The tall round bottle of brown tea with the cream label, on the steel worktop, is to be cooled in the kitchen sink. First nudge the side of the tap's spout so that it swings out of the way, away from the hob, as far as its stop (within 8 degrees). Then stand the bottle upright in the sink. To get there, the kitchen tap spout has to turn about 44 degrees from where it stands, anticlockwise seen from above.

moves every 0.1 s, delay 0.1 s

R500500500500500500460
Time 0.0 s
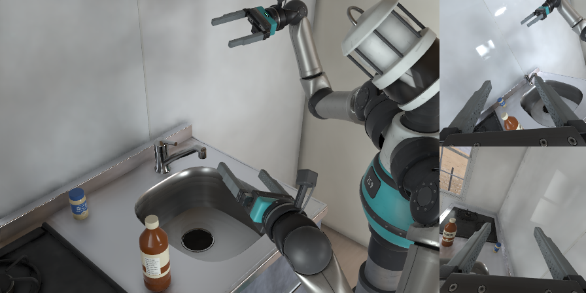C534 R500616556412507453454465581080e575672560 L507638433464507593586541530080e566688362

R497506497501501498460
R493515493503502495460
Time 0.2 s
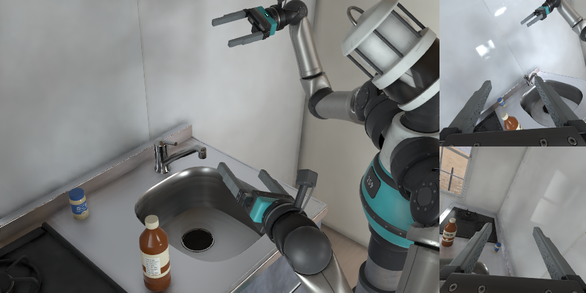C534 R500617556412507453454465581072e575672560 L507638433464507593586541530080e566688362

R487527488505504491460
R482536484506505488460
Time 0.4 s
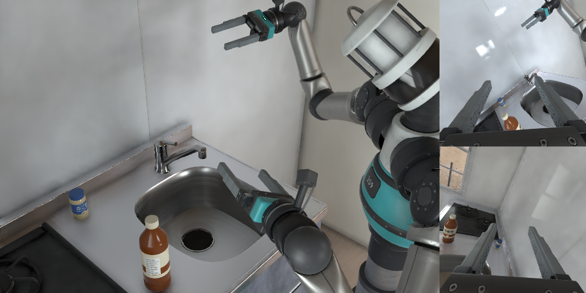C534 R498621554412512455454465581054e575673559 L507638433464507593586541530080e566688362

R480541481507506486460
R480544480508507485460
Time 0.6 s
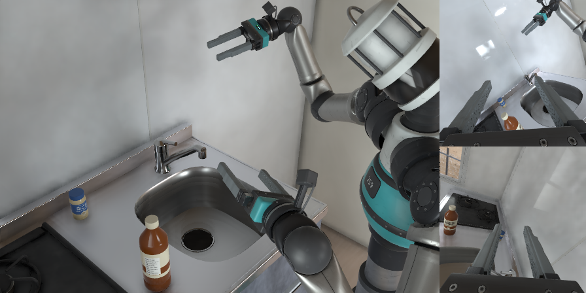C534 R493629550412523459453466582036e576674559 L507638433464507593586541530080e566688362

R481544481508507485500
R481544481508506485500
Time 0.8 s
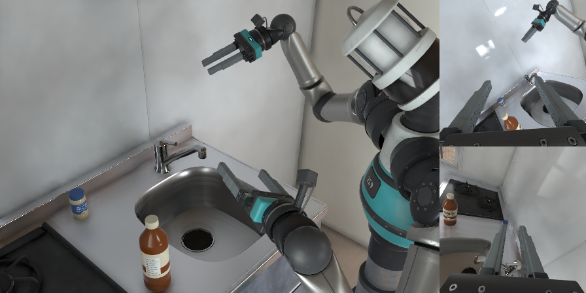C534 R490637547413533464454466582023e578674559 L507638433464507593586541530080e566688362

R480544481508506485500
R480543480508506485500
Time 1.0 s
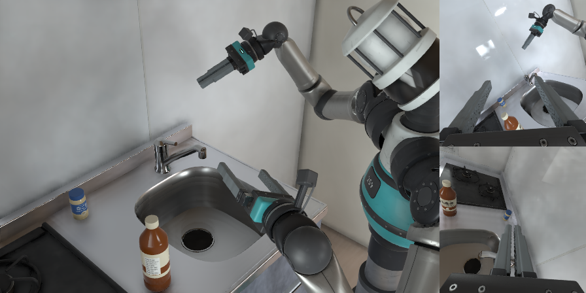C534 R484649542416548472454467582000e578673560 L507638433464507593586541530080e566688362

R481543479508506485500
R481543480508507486500
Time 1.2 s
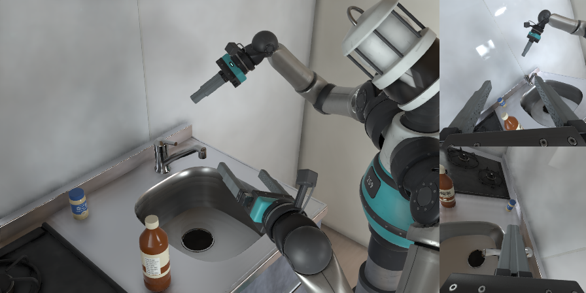C534 R480658537421558479454467582000e577669562 L507638433464507593586541530080e566688362

R481543482507507486500e470494493
R481542482507507485500e458514477
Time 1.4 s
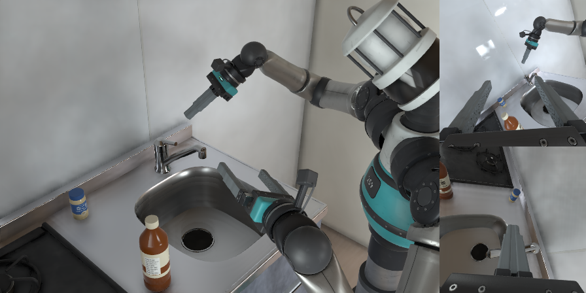C534 R476668533427568487455467583000e574665563 L507638433464507593586541530080e566688362

R484542482508506485500e457524468
R488543484508506486500e464522467
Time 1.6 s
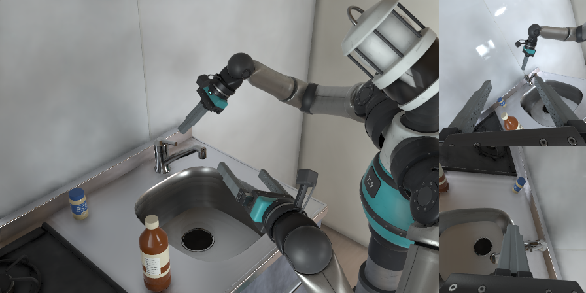C534 R472675531433574492455468584000e565667558 L507638433464507593586541530080e566688362

R494543491508506486500e475518473
R499542498507506487500e485514479
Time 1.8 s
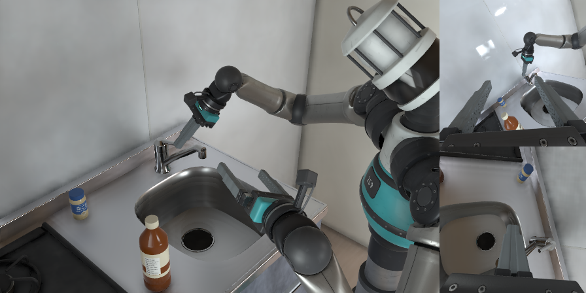C534 R469687527444583502456468584000e556672551 L507638433464507593586541530080e566688362

R505535505505504490500e496510489
R511524509504503493500
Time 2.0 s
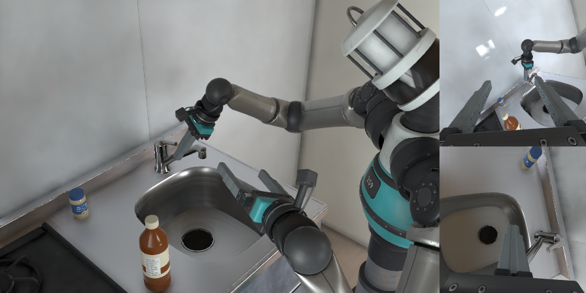C534 R469696527452588508456469584000e553675547 L507638433464507593586541530080e566688362

R515513513
R516505515501501499500
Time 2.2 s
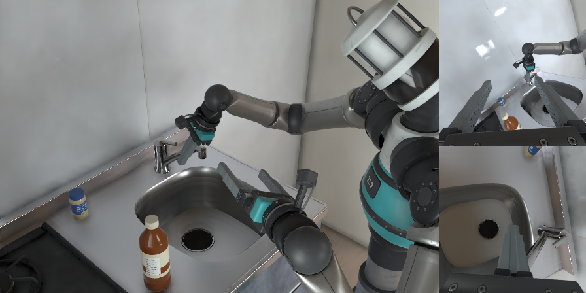C534 R472700529456589511456468584000e553677546 L507638433464507593586541530080e566688362

R518501518
R521500519499501500500
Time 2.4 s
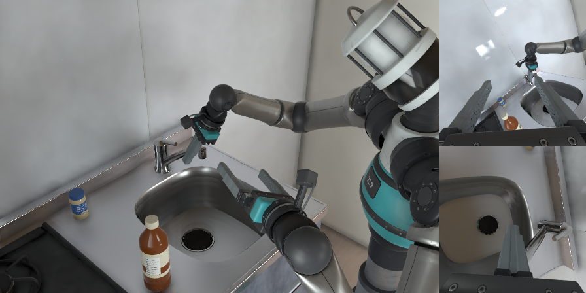C534 R476701533457589511457468584000e557677549 L507638433464507593586541530080e566688362

R522500521
R522500523499502500500
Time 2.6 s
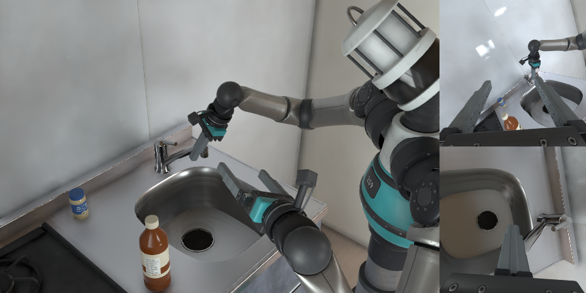C534 R481701537456589511458469585000e562676552 L507638433464507593586541530080e566688362

R521500525
R519500527500502500500e525502508
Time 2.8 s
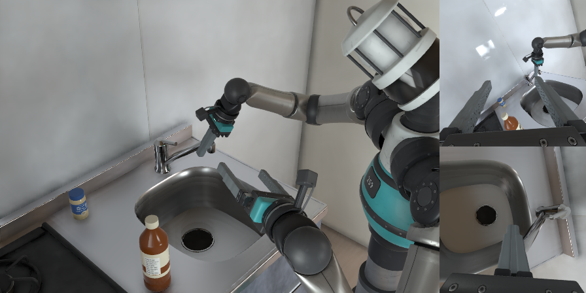C534 R485701542456589511459469586000e568675556 L507638433464507593586541530080e566688362

R517500528500502500500e522507502
R515501528499502500500
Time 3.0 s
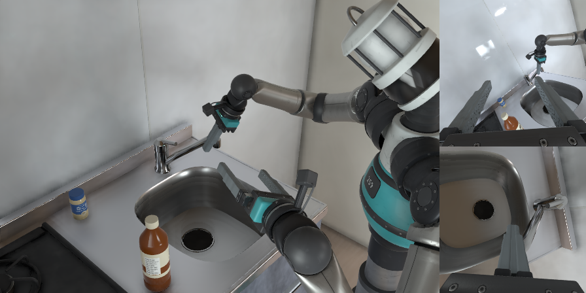C534 R489701548456589512460469586000e574675558 L507638433464507593586541530080e566688362

R512501527
R509501523500501500500
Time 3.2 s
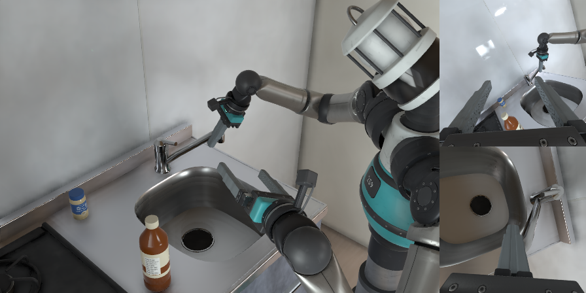C534 R493701554456589511461470587000e579675558 L507638433464507593586541530080e566688362

R506501519500502500500
R505501517
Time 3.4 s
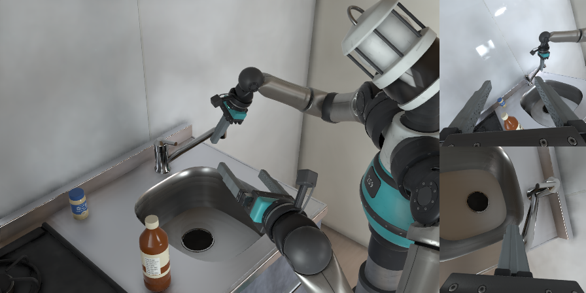C534 R494701558456589512461470587000e582675559 L507638433464507593586541530080e566688362

R503501512
R501500505
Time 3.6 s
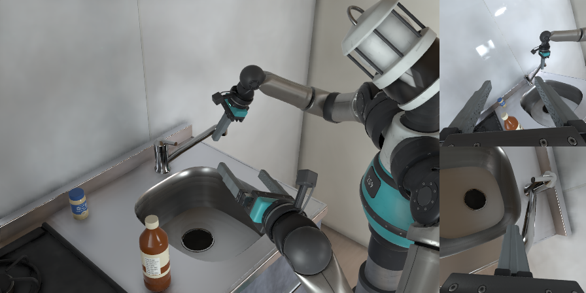C534 R495701562456589512462470588000e583675559 L507638433464507593586541530080e566688362

R500500501
hold
L500500500500500500482
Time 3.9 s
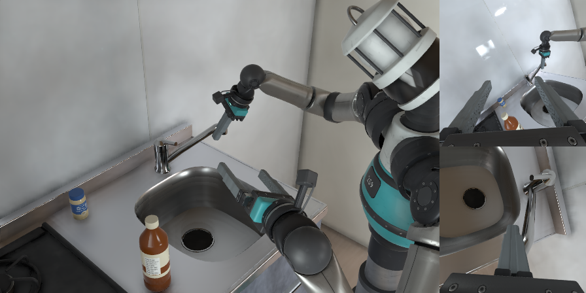C534 R496701562456589512462470588000e584675560 L507638433464507593586541530080e566688362

R500496494500500502500 L497502501499499498500
R499491484501500503500 L492506503497496495500
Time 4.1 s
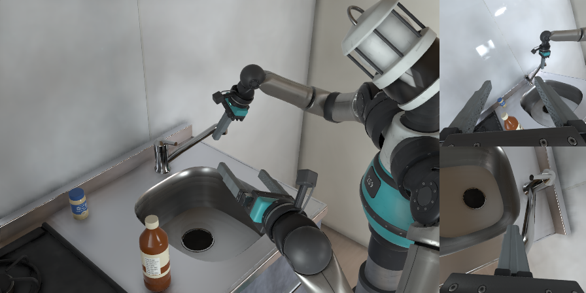C534 R496701563456589512462470588000e584675560 L507638433464507593586541530076e566688362

R499479478502500506500 L486511506495494492500
R502466477502500508500 L482515508494492490500
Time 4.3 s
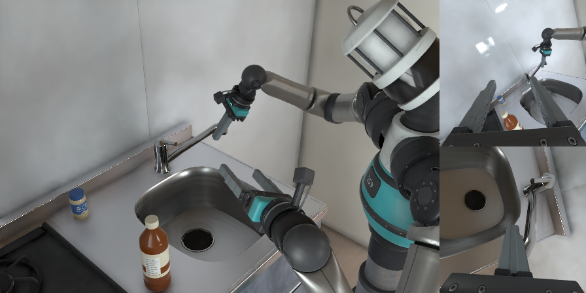C534 R496700561455588512463469587000e584676559 L506639434463509592587539531063e565687361

R506457486502500509500 L479517508493490488500
R509454498502500509500e502491506 L479517508493489487500
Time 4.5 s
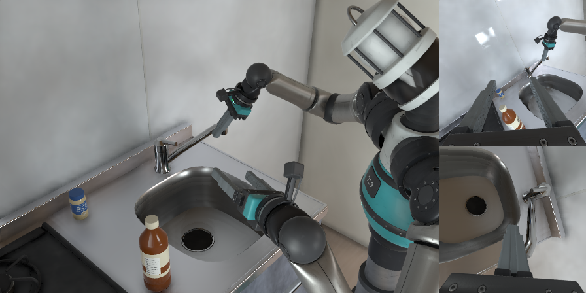C534 R496692554449585514465464587000e583676559 L501643436458517589588533535062e563684360

R509460504502500507500 L478518508492489487500
R507471504501500505500 L478518508492490487500
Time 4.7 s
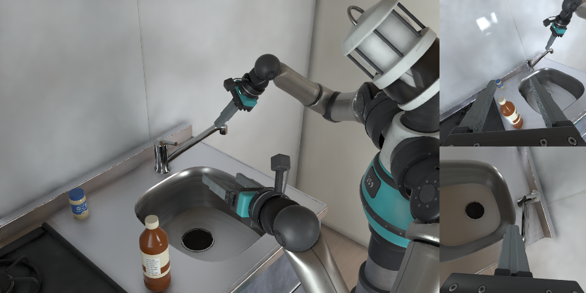C534 R497684553444582515467461586000e584674560 L498645437454524585588528539062e559681360

R503483503 L478518508492489487500
R501494501 L479518508492489488500
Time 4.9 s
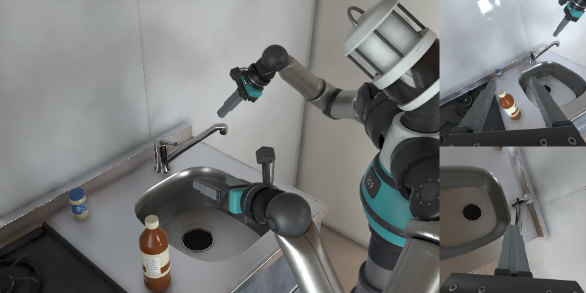C534 R499675554440578517469458586000e584673561 L492650440450536579587521545062e554678361

L479518508493489488500
R500500500500500500500 L479518508493489487500
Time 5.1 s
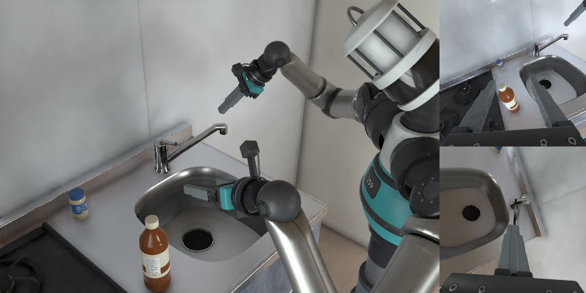C534 R500673554439578517470458586000e584672561 L487654442448546572584516551062e549675363

R500500500 L478519509493489487500
L477520509493488488500
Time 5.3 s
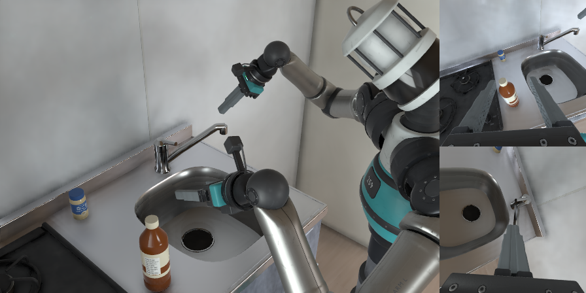C534 R500673554439578517470458586000e584672561 L482658444447555565581510558062e544673367

L477520509493487489500
L477519510493487489500
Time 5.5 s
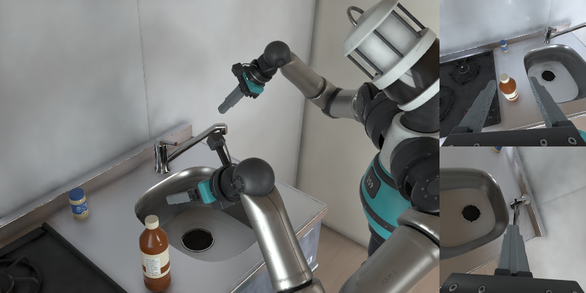C534 R500673554439578517470458586000e584672561 L477663446447563557577506564062e539670372

L476520510493488489500
L477520510494488489500
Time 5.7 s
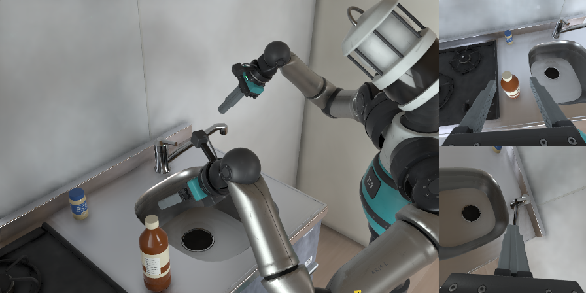C534 R500673554439578517470458586000e584672561 L474666447447568550572504569062e534668377

L478519509494488489500
L479518509494488490500
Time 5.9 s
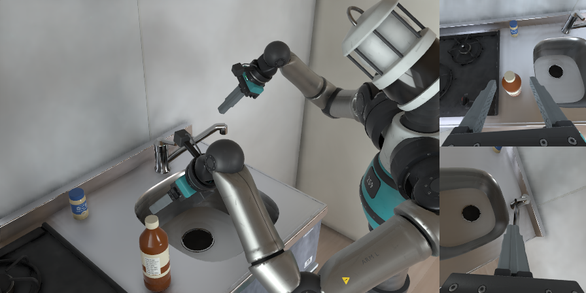C534 R500673554439578517470458586000e584672561 L467672450450577540564501577062e531666384

L483515507495490492500
L488511505496493494500
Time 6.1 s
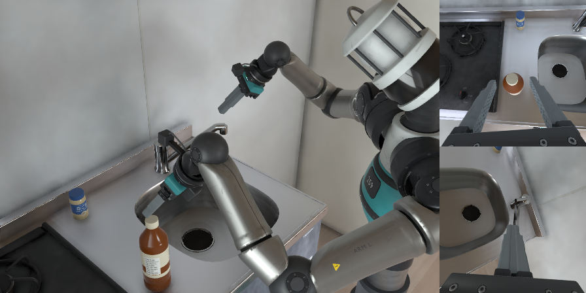C534 R500673554439578517470458586000e584672561 L463676453454583532557500582062e527663390

L493506502498496496500
L497502501499498499500
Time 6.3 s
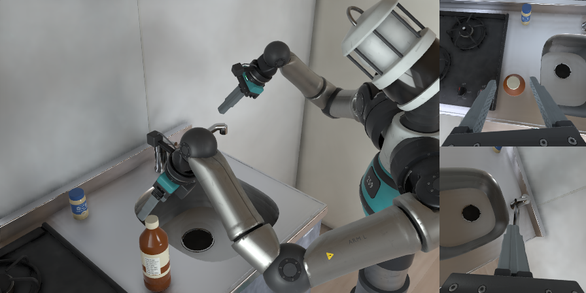C534 R500673554439578517470458586000e584672561 L461678454456585528553500585062e526661394

hold
hold
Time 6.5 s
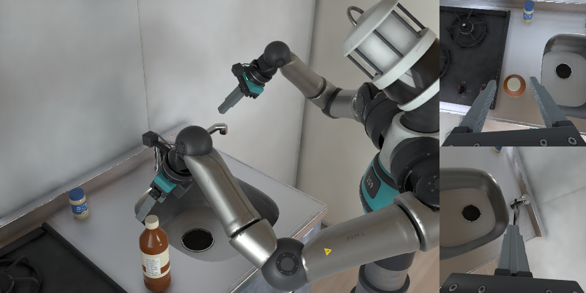C534 R500673554439578517470458586000e584672561 L459679454457587525551500586062e525660396

L500501500
L499508501
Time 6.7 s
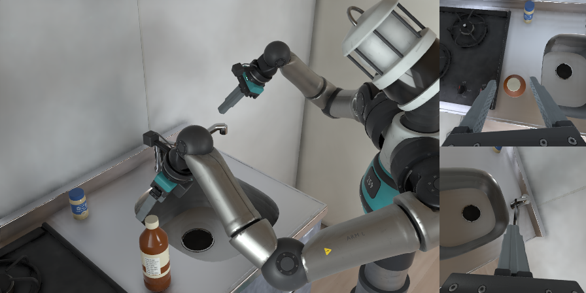C534 R500673554439578517470458586000e584672561 L459679454457587525551500586062e525660396

L499515501
L498519501
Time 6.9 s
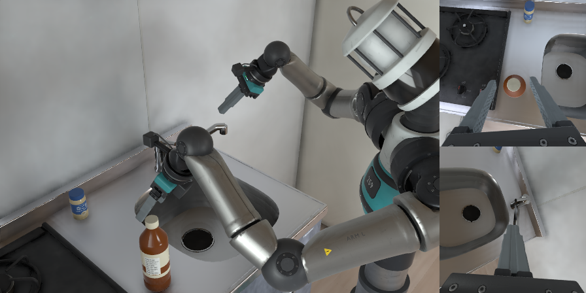C534 R500673554439578517470458586000e584672561 L459680454457587525551500586062e525661396

L498520502
L498518502
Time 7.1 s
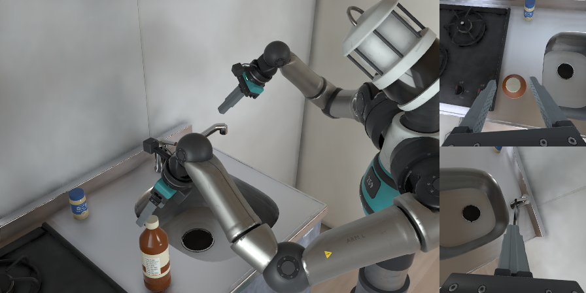C534 R500673554439578517470458586000e584672561 L459684455457587525551500586062e526663395

L499514501
L500508500
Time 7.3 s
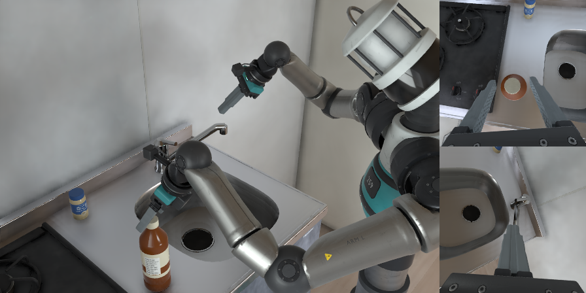C534 R500673554439578517470458586000e584672561 L459688455457587525551500586062e527664395

hold
hold
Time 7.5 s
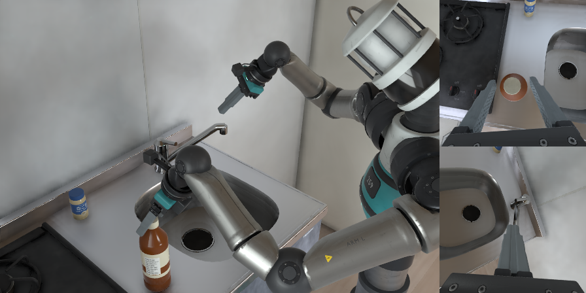C534 R500673554439578517470458586000e584672561 L459691455457587525551500586062e527666395

L500500501500500500460
L500500500500500500460
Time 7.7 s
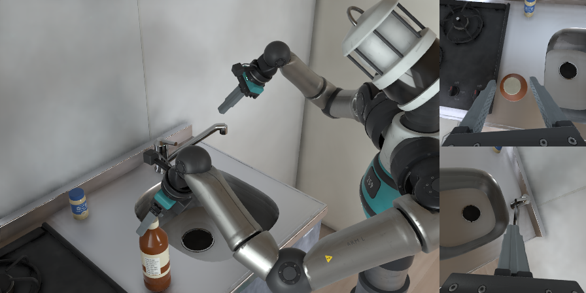C534 R500673554439578517470458586000e584672561 L459691455457587525551500586062e527666395

L500500500500500500460
L500499500500500500460
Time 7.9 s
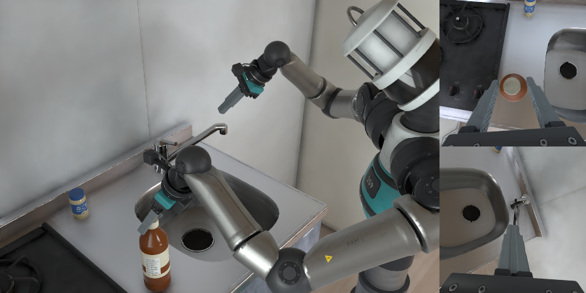C534 R500673554439578517470458586000e584672561 L459691455457587525551500586046e527666395

L500500500500500500460
hold
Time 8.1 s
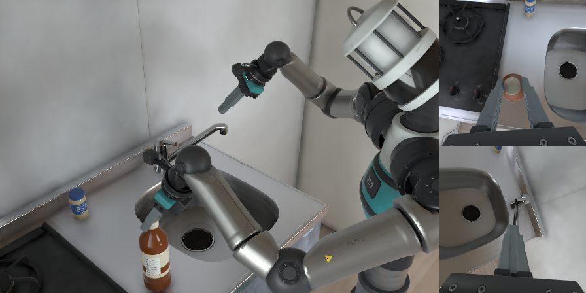C534 R500673554439578517470458586000e584672561 L458690455457587525551500586029e527665395

L500500500
hold
L500499501
L500493501
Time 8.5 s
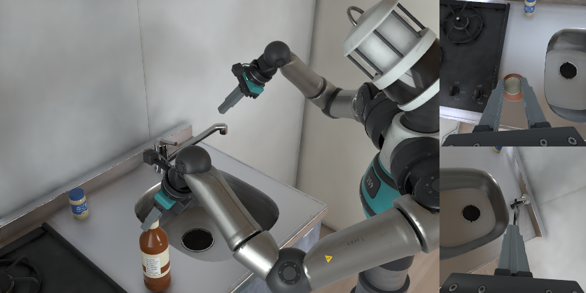C534 R500673554439578517470458586000e584672561 L458690455457587525551500586028e527665395

L500487500e498496503
L499481500
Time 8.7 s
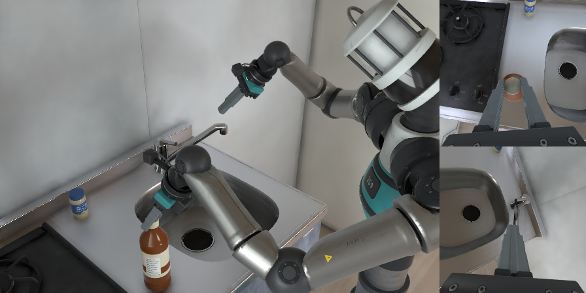C534 R500673554439578517470458586000e584672561 L459690455457587525551500586028e527665396

L500481500
L500486500
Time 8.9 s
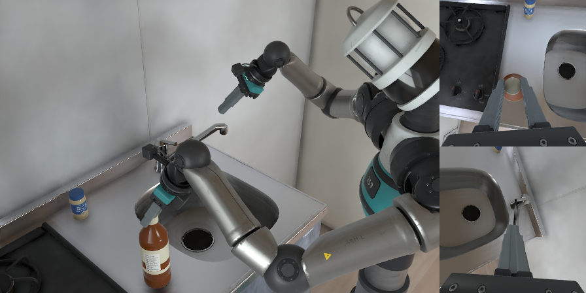C534 R500673554439578517470458586000e584672561 L458687455457587525551500586028e526664396

hold
hold
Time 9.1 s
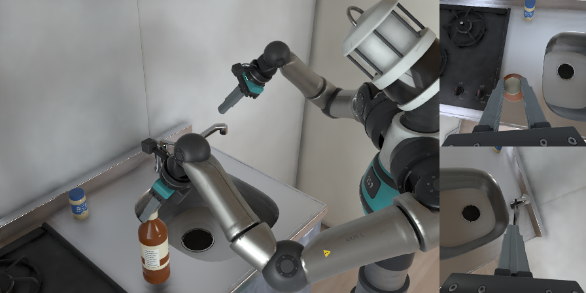C534 R500673554439578517470458586000e584672561 L458684455457587525551500586028e526662397

hold
L507498509501502500500
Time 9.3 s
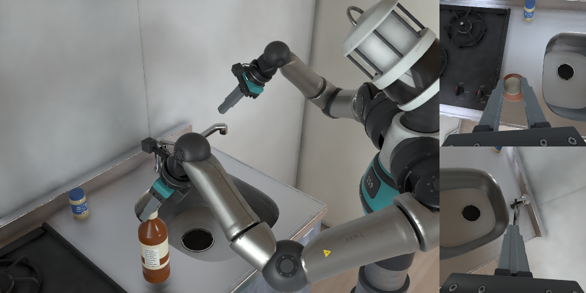C534 R500673554439578517470458586000e584672561 L458683455457587525551500586028e526662397

L514498521501504500500
L522497533500506500500
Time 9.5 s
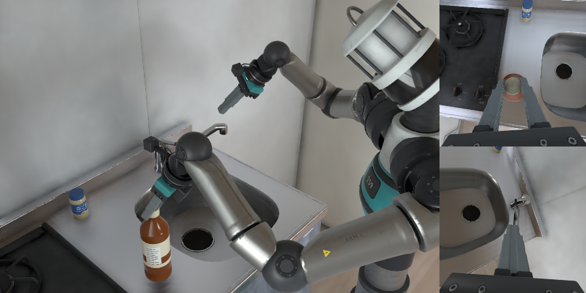C534 R500673554439578517470458586000e584672561 L460683458458587527552500585028e526662397

L526496539500507500500
L529496543500508501500
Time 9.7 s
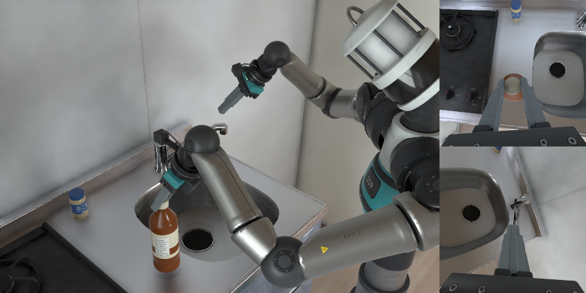C534 R500673554439578517470458586000e584672561 L465683465459587528556500583028e526663400

L530496544500509501500
L530498544500509500500e500502528
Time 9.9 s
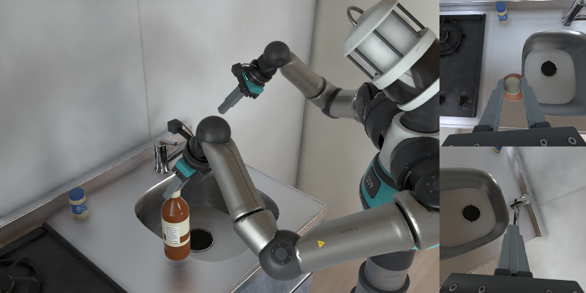C534 R500673554439578517470458586000e584672561 L472682475460586531561500579028e525663404

L529500544500509500500
L528508542500510500500
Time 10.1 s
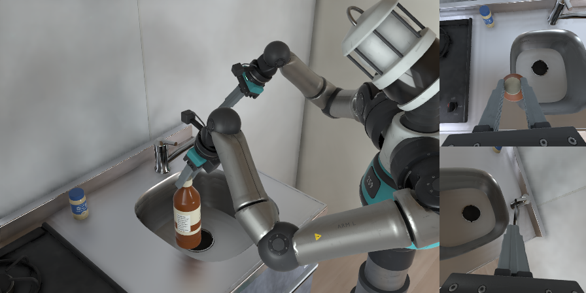C534 R500673554439578517470458586000e584672561 L478682484463587533567500575028e525664410

L526517538501510500500
L522529531501509499500
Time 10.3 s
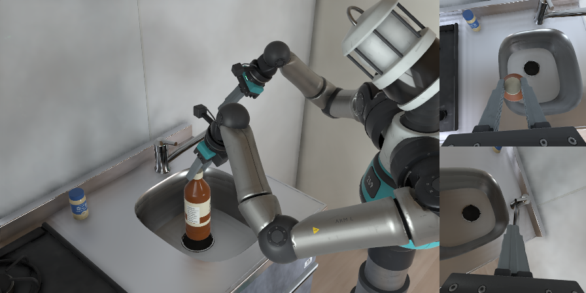C534 R500673554439578517470458586000e584672561 L484685493465586536572500569028e526664415

L517537525500509499500
L512542518500509500500
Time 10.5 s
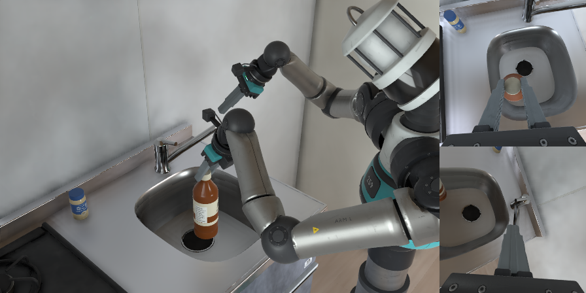C534 R500673554439578517470458586000e584672561 L489692500468586539577500564028e528668418

L510543513500509500500
L507544509500507500500
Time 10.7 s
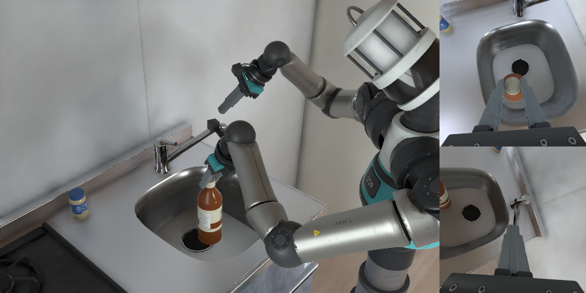C534 R500673554439578517470458586000e584672561 L491702504470586541581500559028e530672419

L506543507500506500500
L504540505
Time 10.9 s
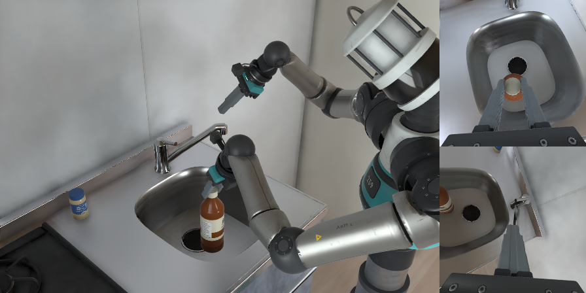C534 R500673554439578517470458586000e584672561 L493712506472586542584500555028e532676419

L502535503
L501525501e509511503
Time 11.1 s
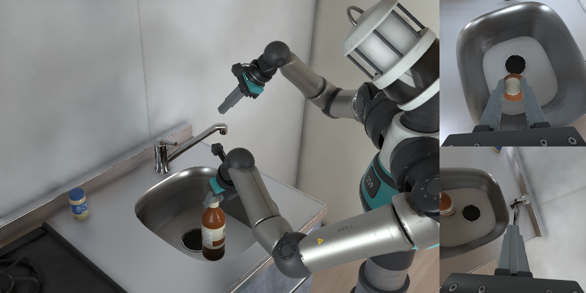C534 R500673554439578517470458586000e584672561 L493719507473586543585500553028e535679419

L501516500
L501511499
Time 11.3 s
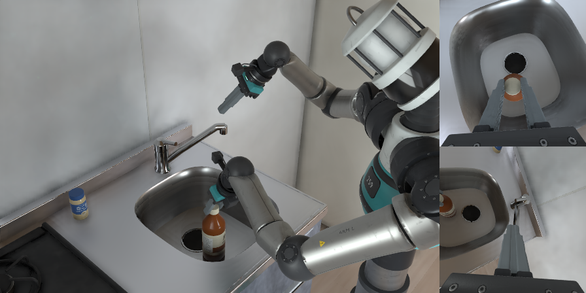C534 R500673554439578517470458586000e584672561 L493725507473586543585500553028e537682420

L500508499
L500504499
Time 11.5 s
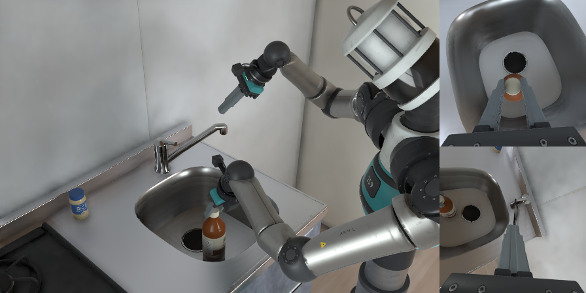C534 R500673554439578517470458586000e584672561 L494728507473586543585500553028e538683420

hold
hold
L500504499500500500518
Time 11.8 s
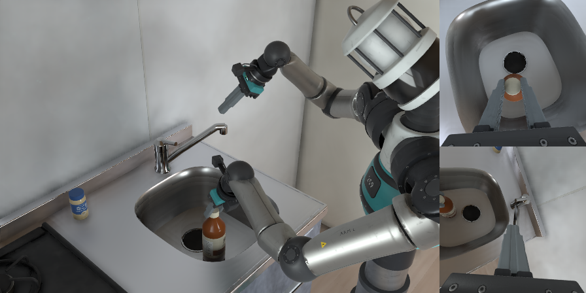C534 R500673554439578517470458586000e584672561 L494728507473586543585500553028e538683420

hold
hold
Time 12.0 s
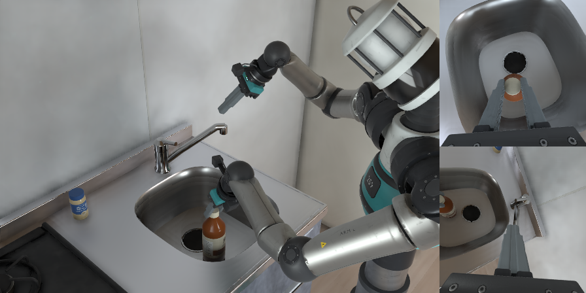C534 R500673554439578517470458586000e584672561 L494729507473586543585500553030e538683420

R500500500
hold
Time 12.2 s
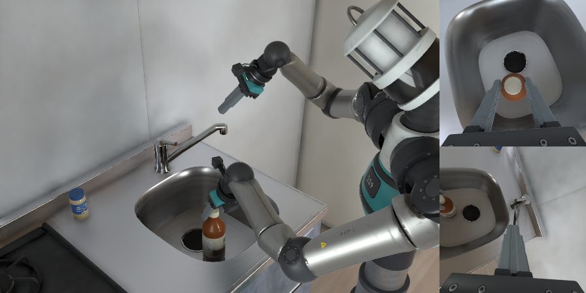C534 R500673554439578517470458586000e584672561 L493729507473586543585500553046e538683420

hold
L501495499500500500534
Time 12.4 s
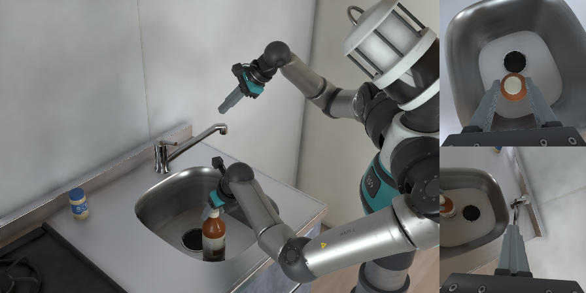C534 R500673554439578517470458586000e584672561 L494729507473586543585500553046e538683420

L501486498
L501475497
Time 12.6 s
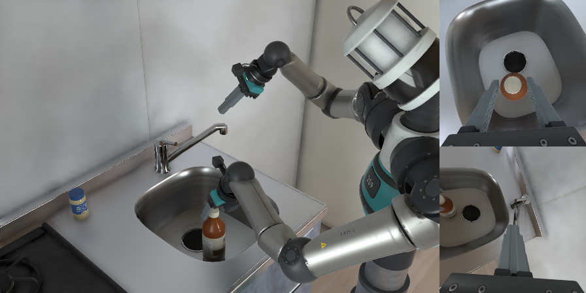C534 R500673554439578517470458586000e584672561 L494729507473586543585500553051e538683420

L502467497
L502462497
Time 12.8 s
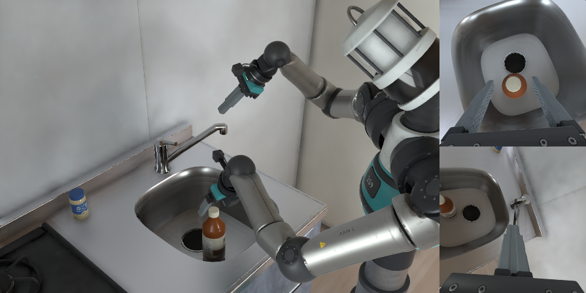C534 R500673554439578517470458586000e584672561 L494722506473586543585500553074e536682419

L502461497
L502465498
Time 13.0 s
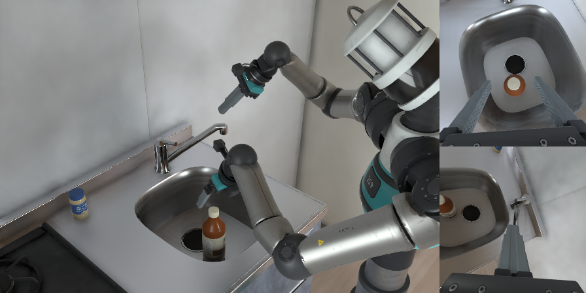C534 R500673554439578517470458586000e584672561 L494715506473586543585500553080e534679418

L502474499
L501484499
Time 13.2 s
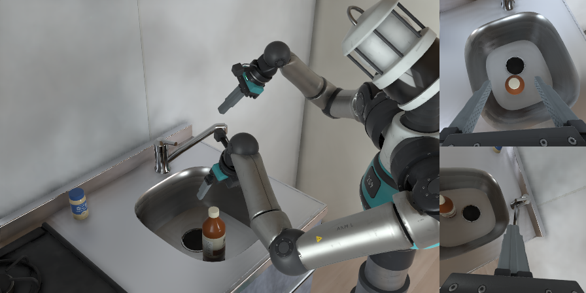C534 R500673554439578517470458586000e584672561 L495707505473586543585500553080e532676418

hold
hold
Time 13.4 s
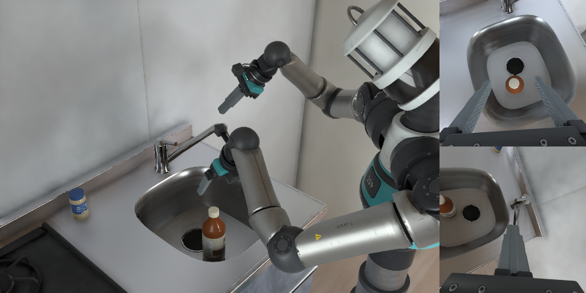C534 R500673554439578517470458586000e584672561 L495703505473586543585500553080e531674418

hold
R500500500500500500540
R500500500500500500540
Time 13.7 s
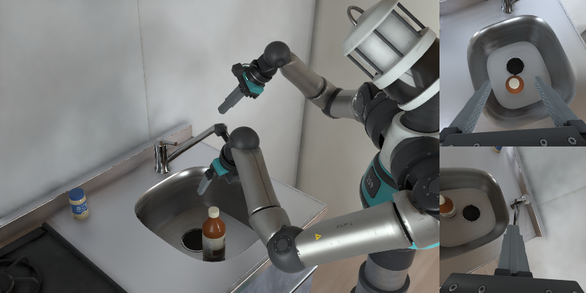C534 R500673554439578517470458586000e584672561 L495703505473586543585500553080e531674418

R500500500500500500540
R500500500500500500540
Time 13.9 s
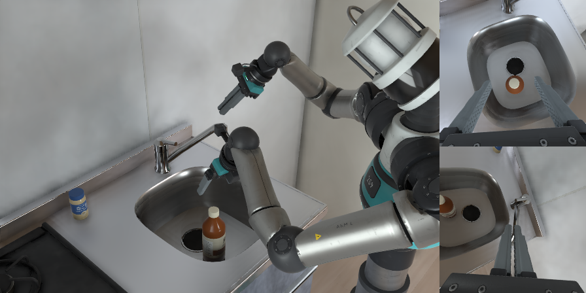C534 R500673554439578517470458586004e584672561 L495703505473586543585500553080e531674418

R500500500500500500540
R500500500500500500540
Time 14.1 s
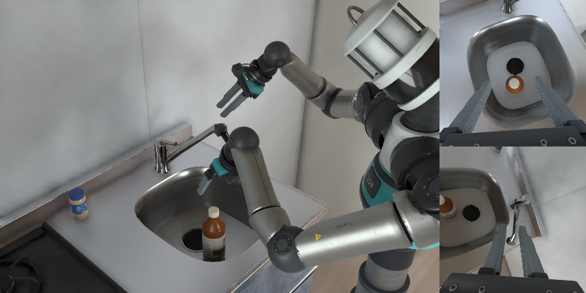C534 R500673554439578517470458586027e584672561 L495703505473586543585500553080e531674418

R500500500500500500540
R500500500500500500535
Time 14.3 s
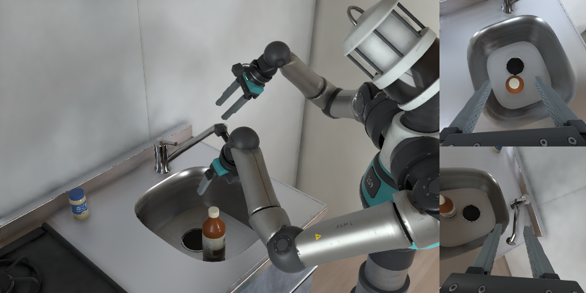C534 R500673554439578517470458586045e584672561 L495703505473586543585500553080e531674418

hold
hold
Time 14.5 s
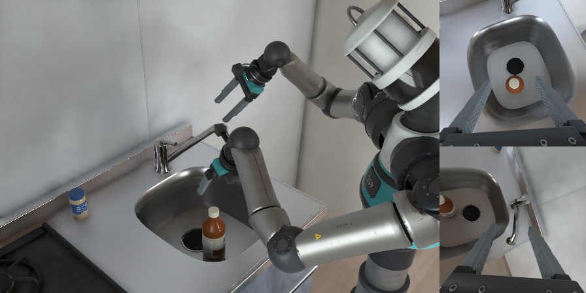C534 R500673554439578517470458586063e584672561 L495703505473586543585500553080e531674418

hold
hold
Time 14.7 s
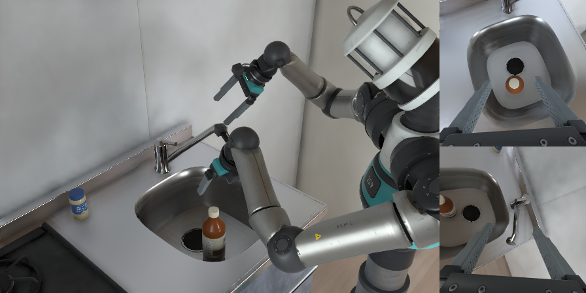C534 R500673554439578517470458586080e584672561 L495703505473586543585500553080e531674418

hold
hold
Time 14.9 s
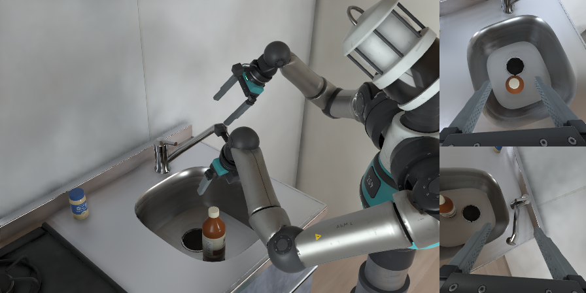C534 R500673554439578517470458586080e584672561 L495703505473586543585500553080e531674418

hold
hold
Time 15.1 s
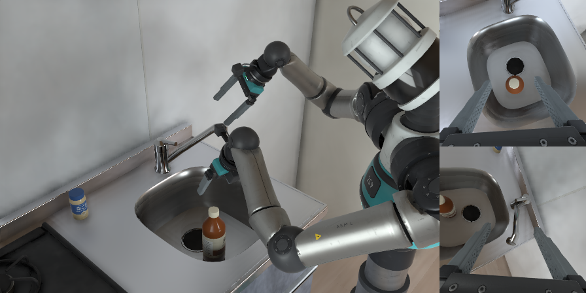C534 R500673554439578517470458586080e584672561 L495703505473586543585500553080e531674418

hold
hold
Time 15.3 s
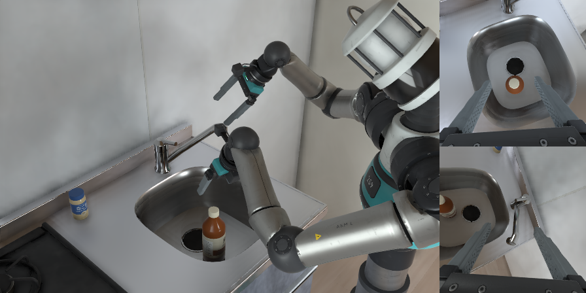C534 R500673554439578517470458586080e584672561 L495703505473586543585500553080e531674418

hold
hold
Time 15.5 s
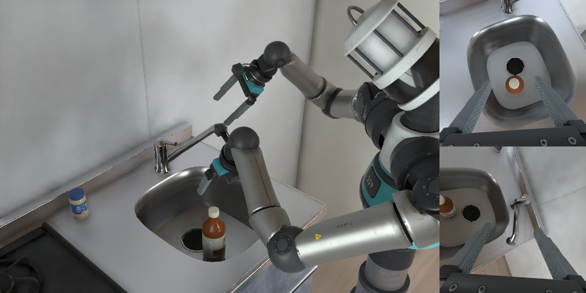C534 R500673554439578517470458586080e584672561 L495703505473586543585500553080e531674418

done
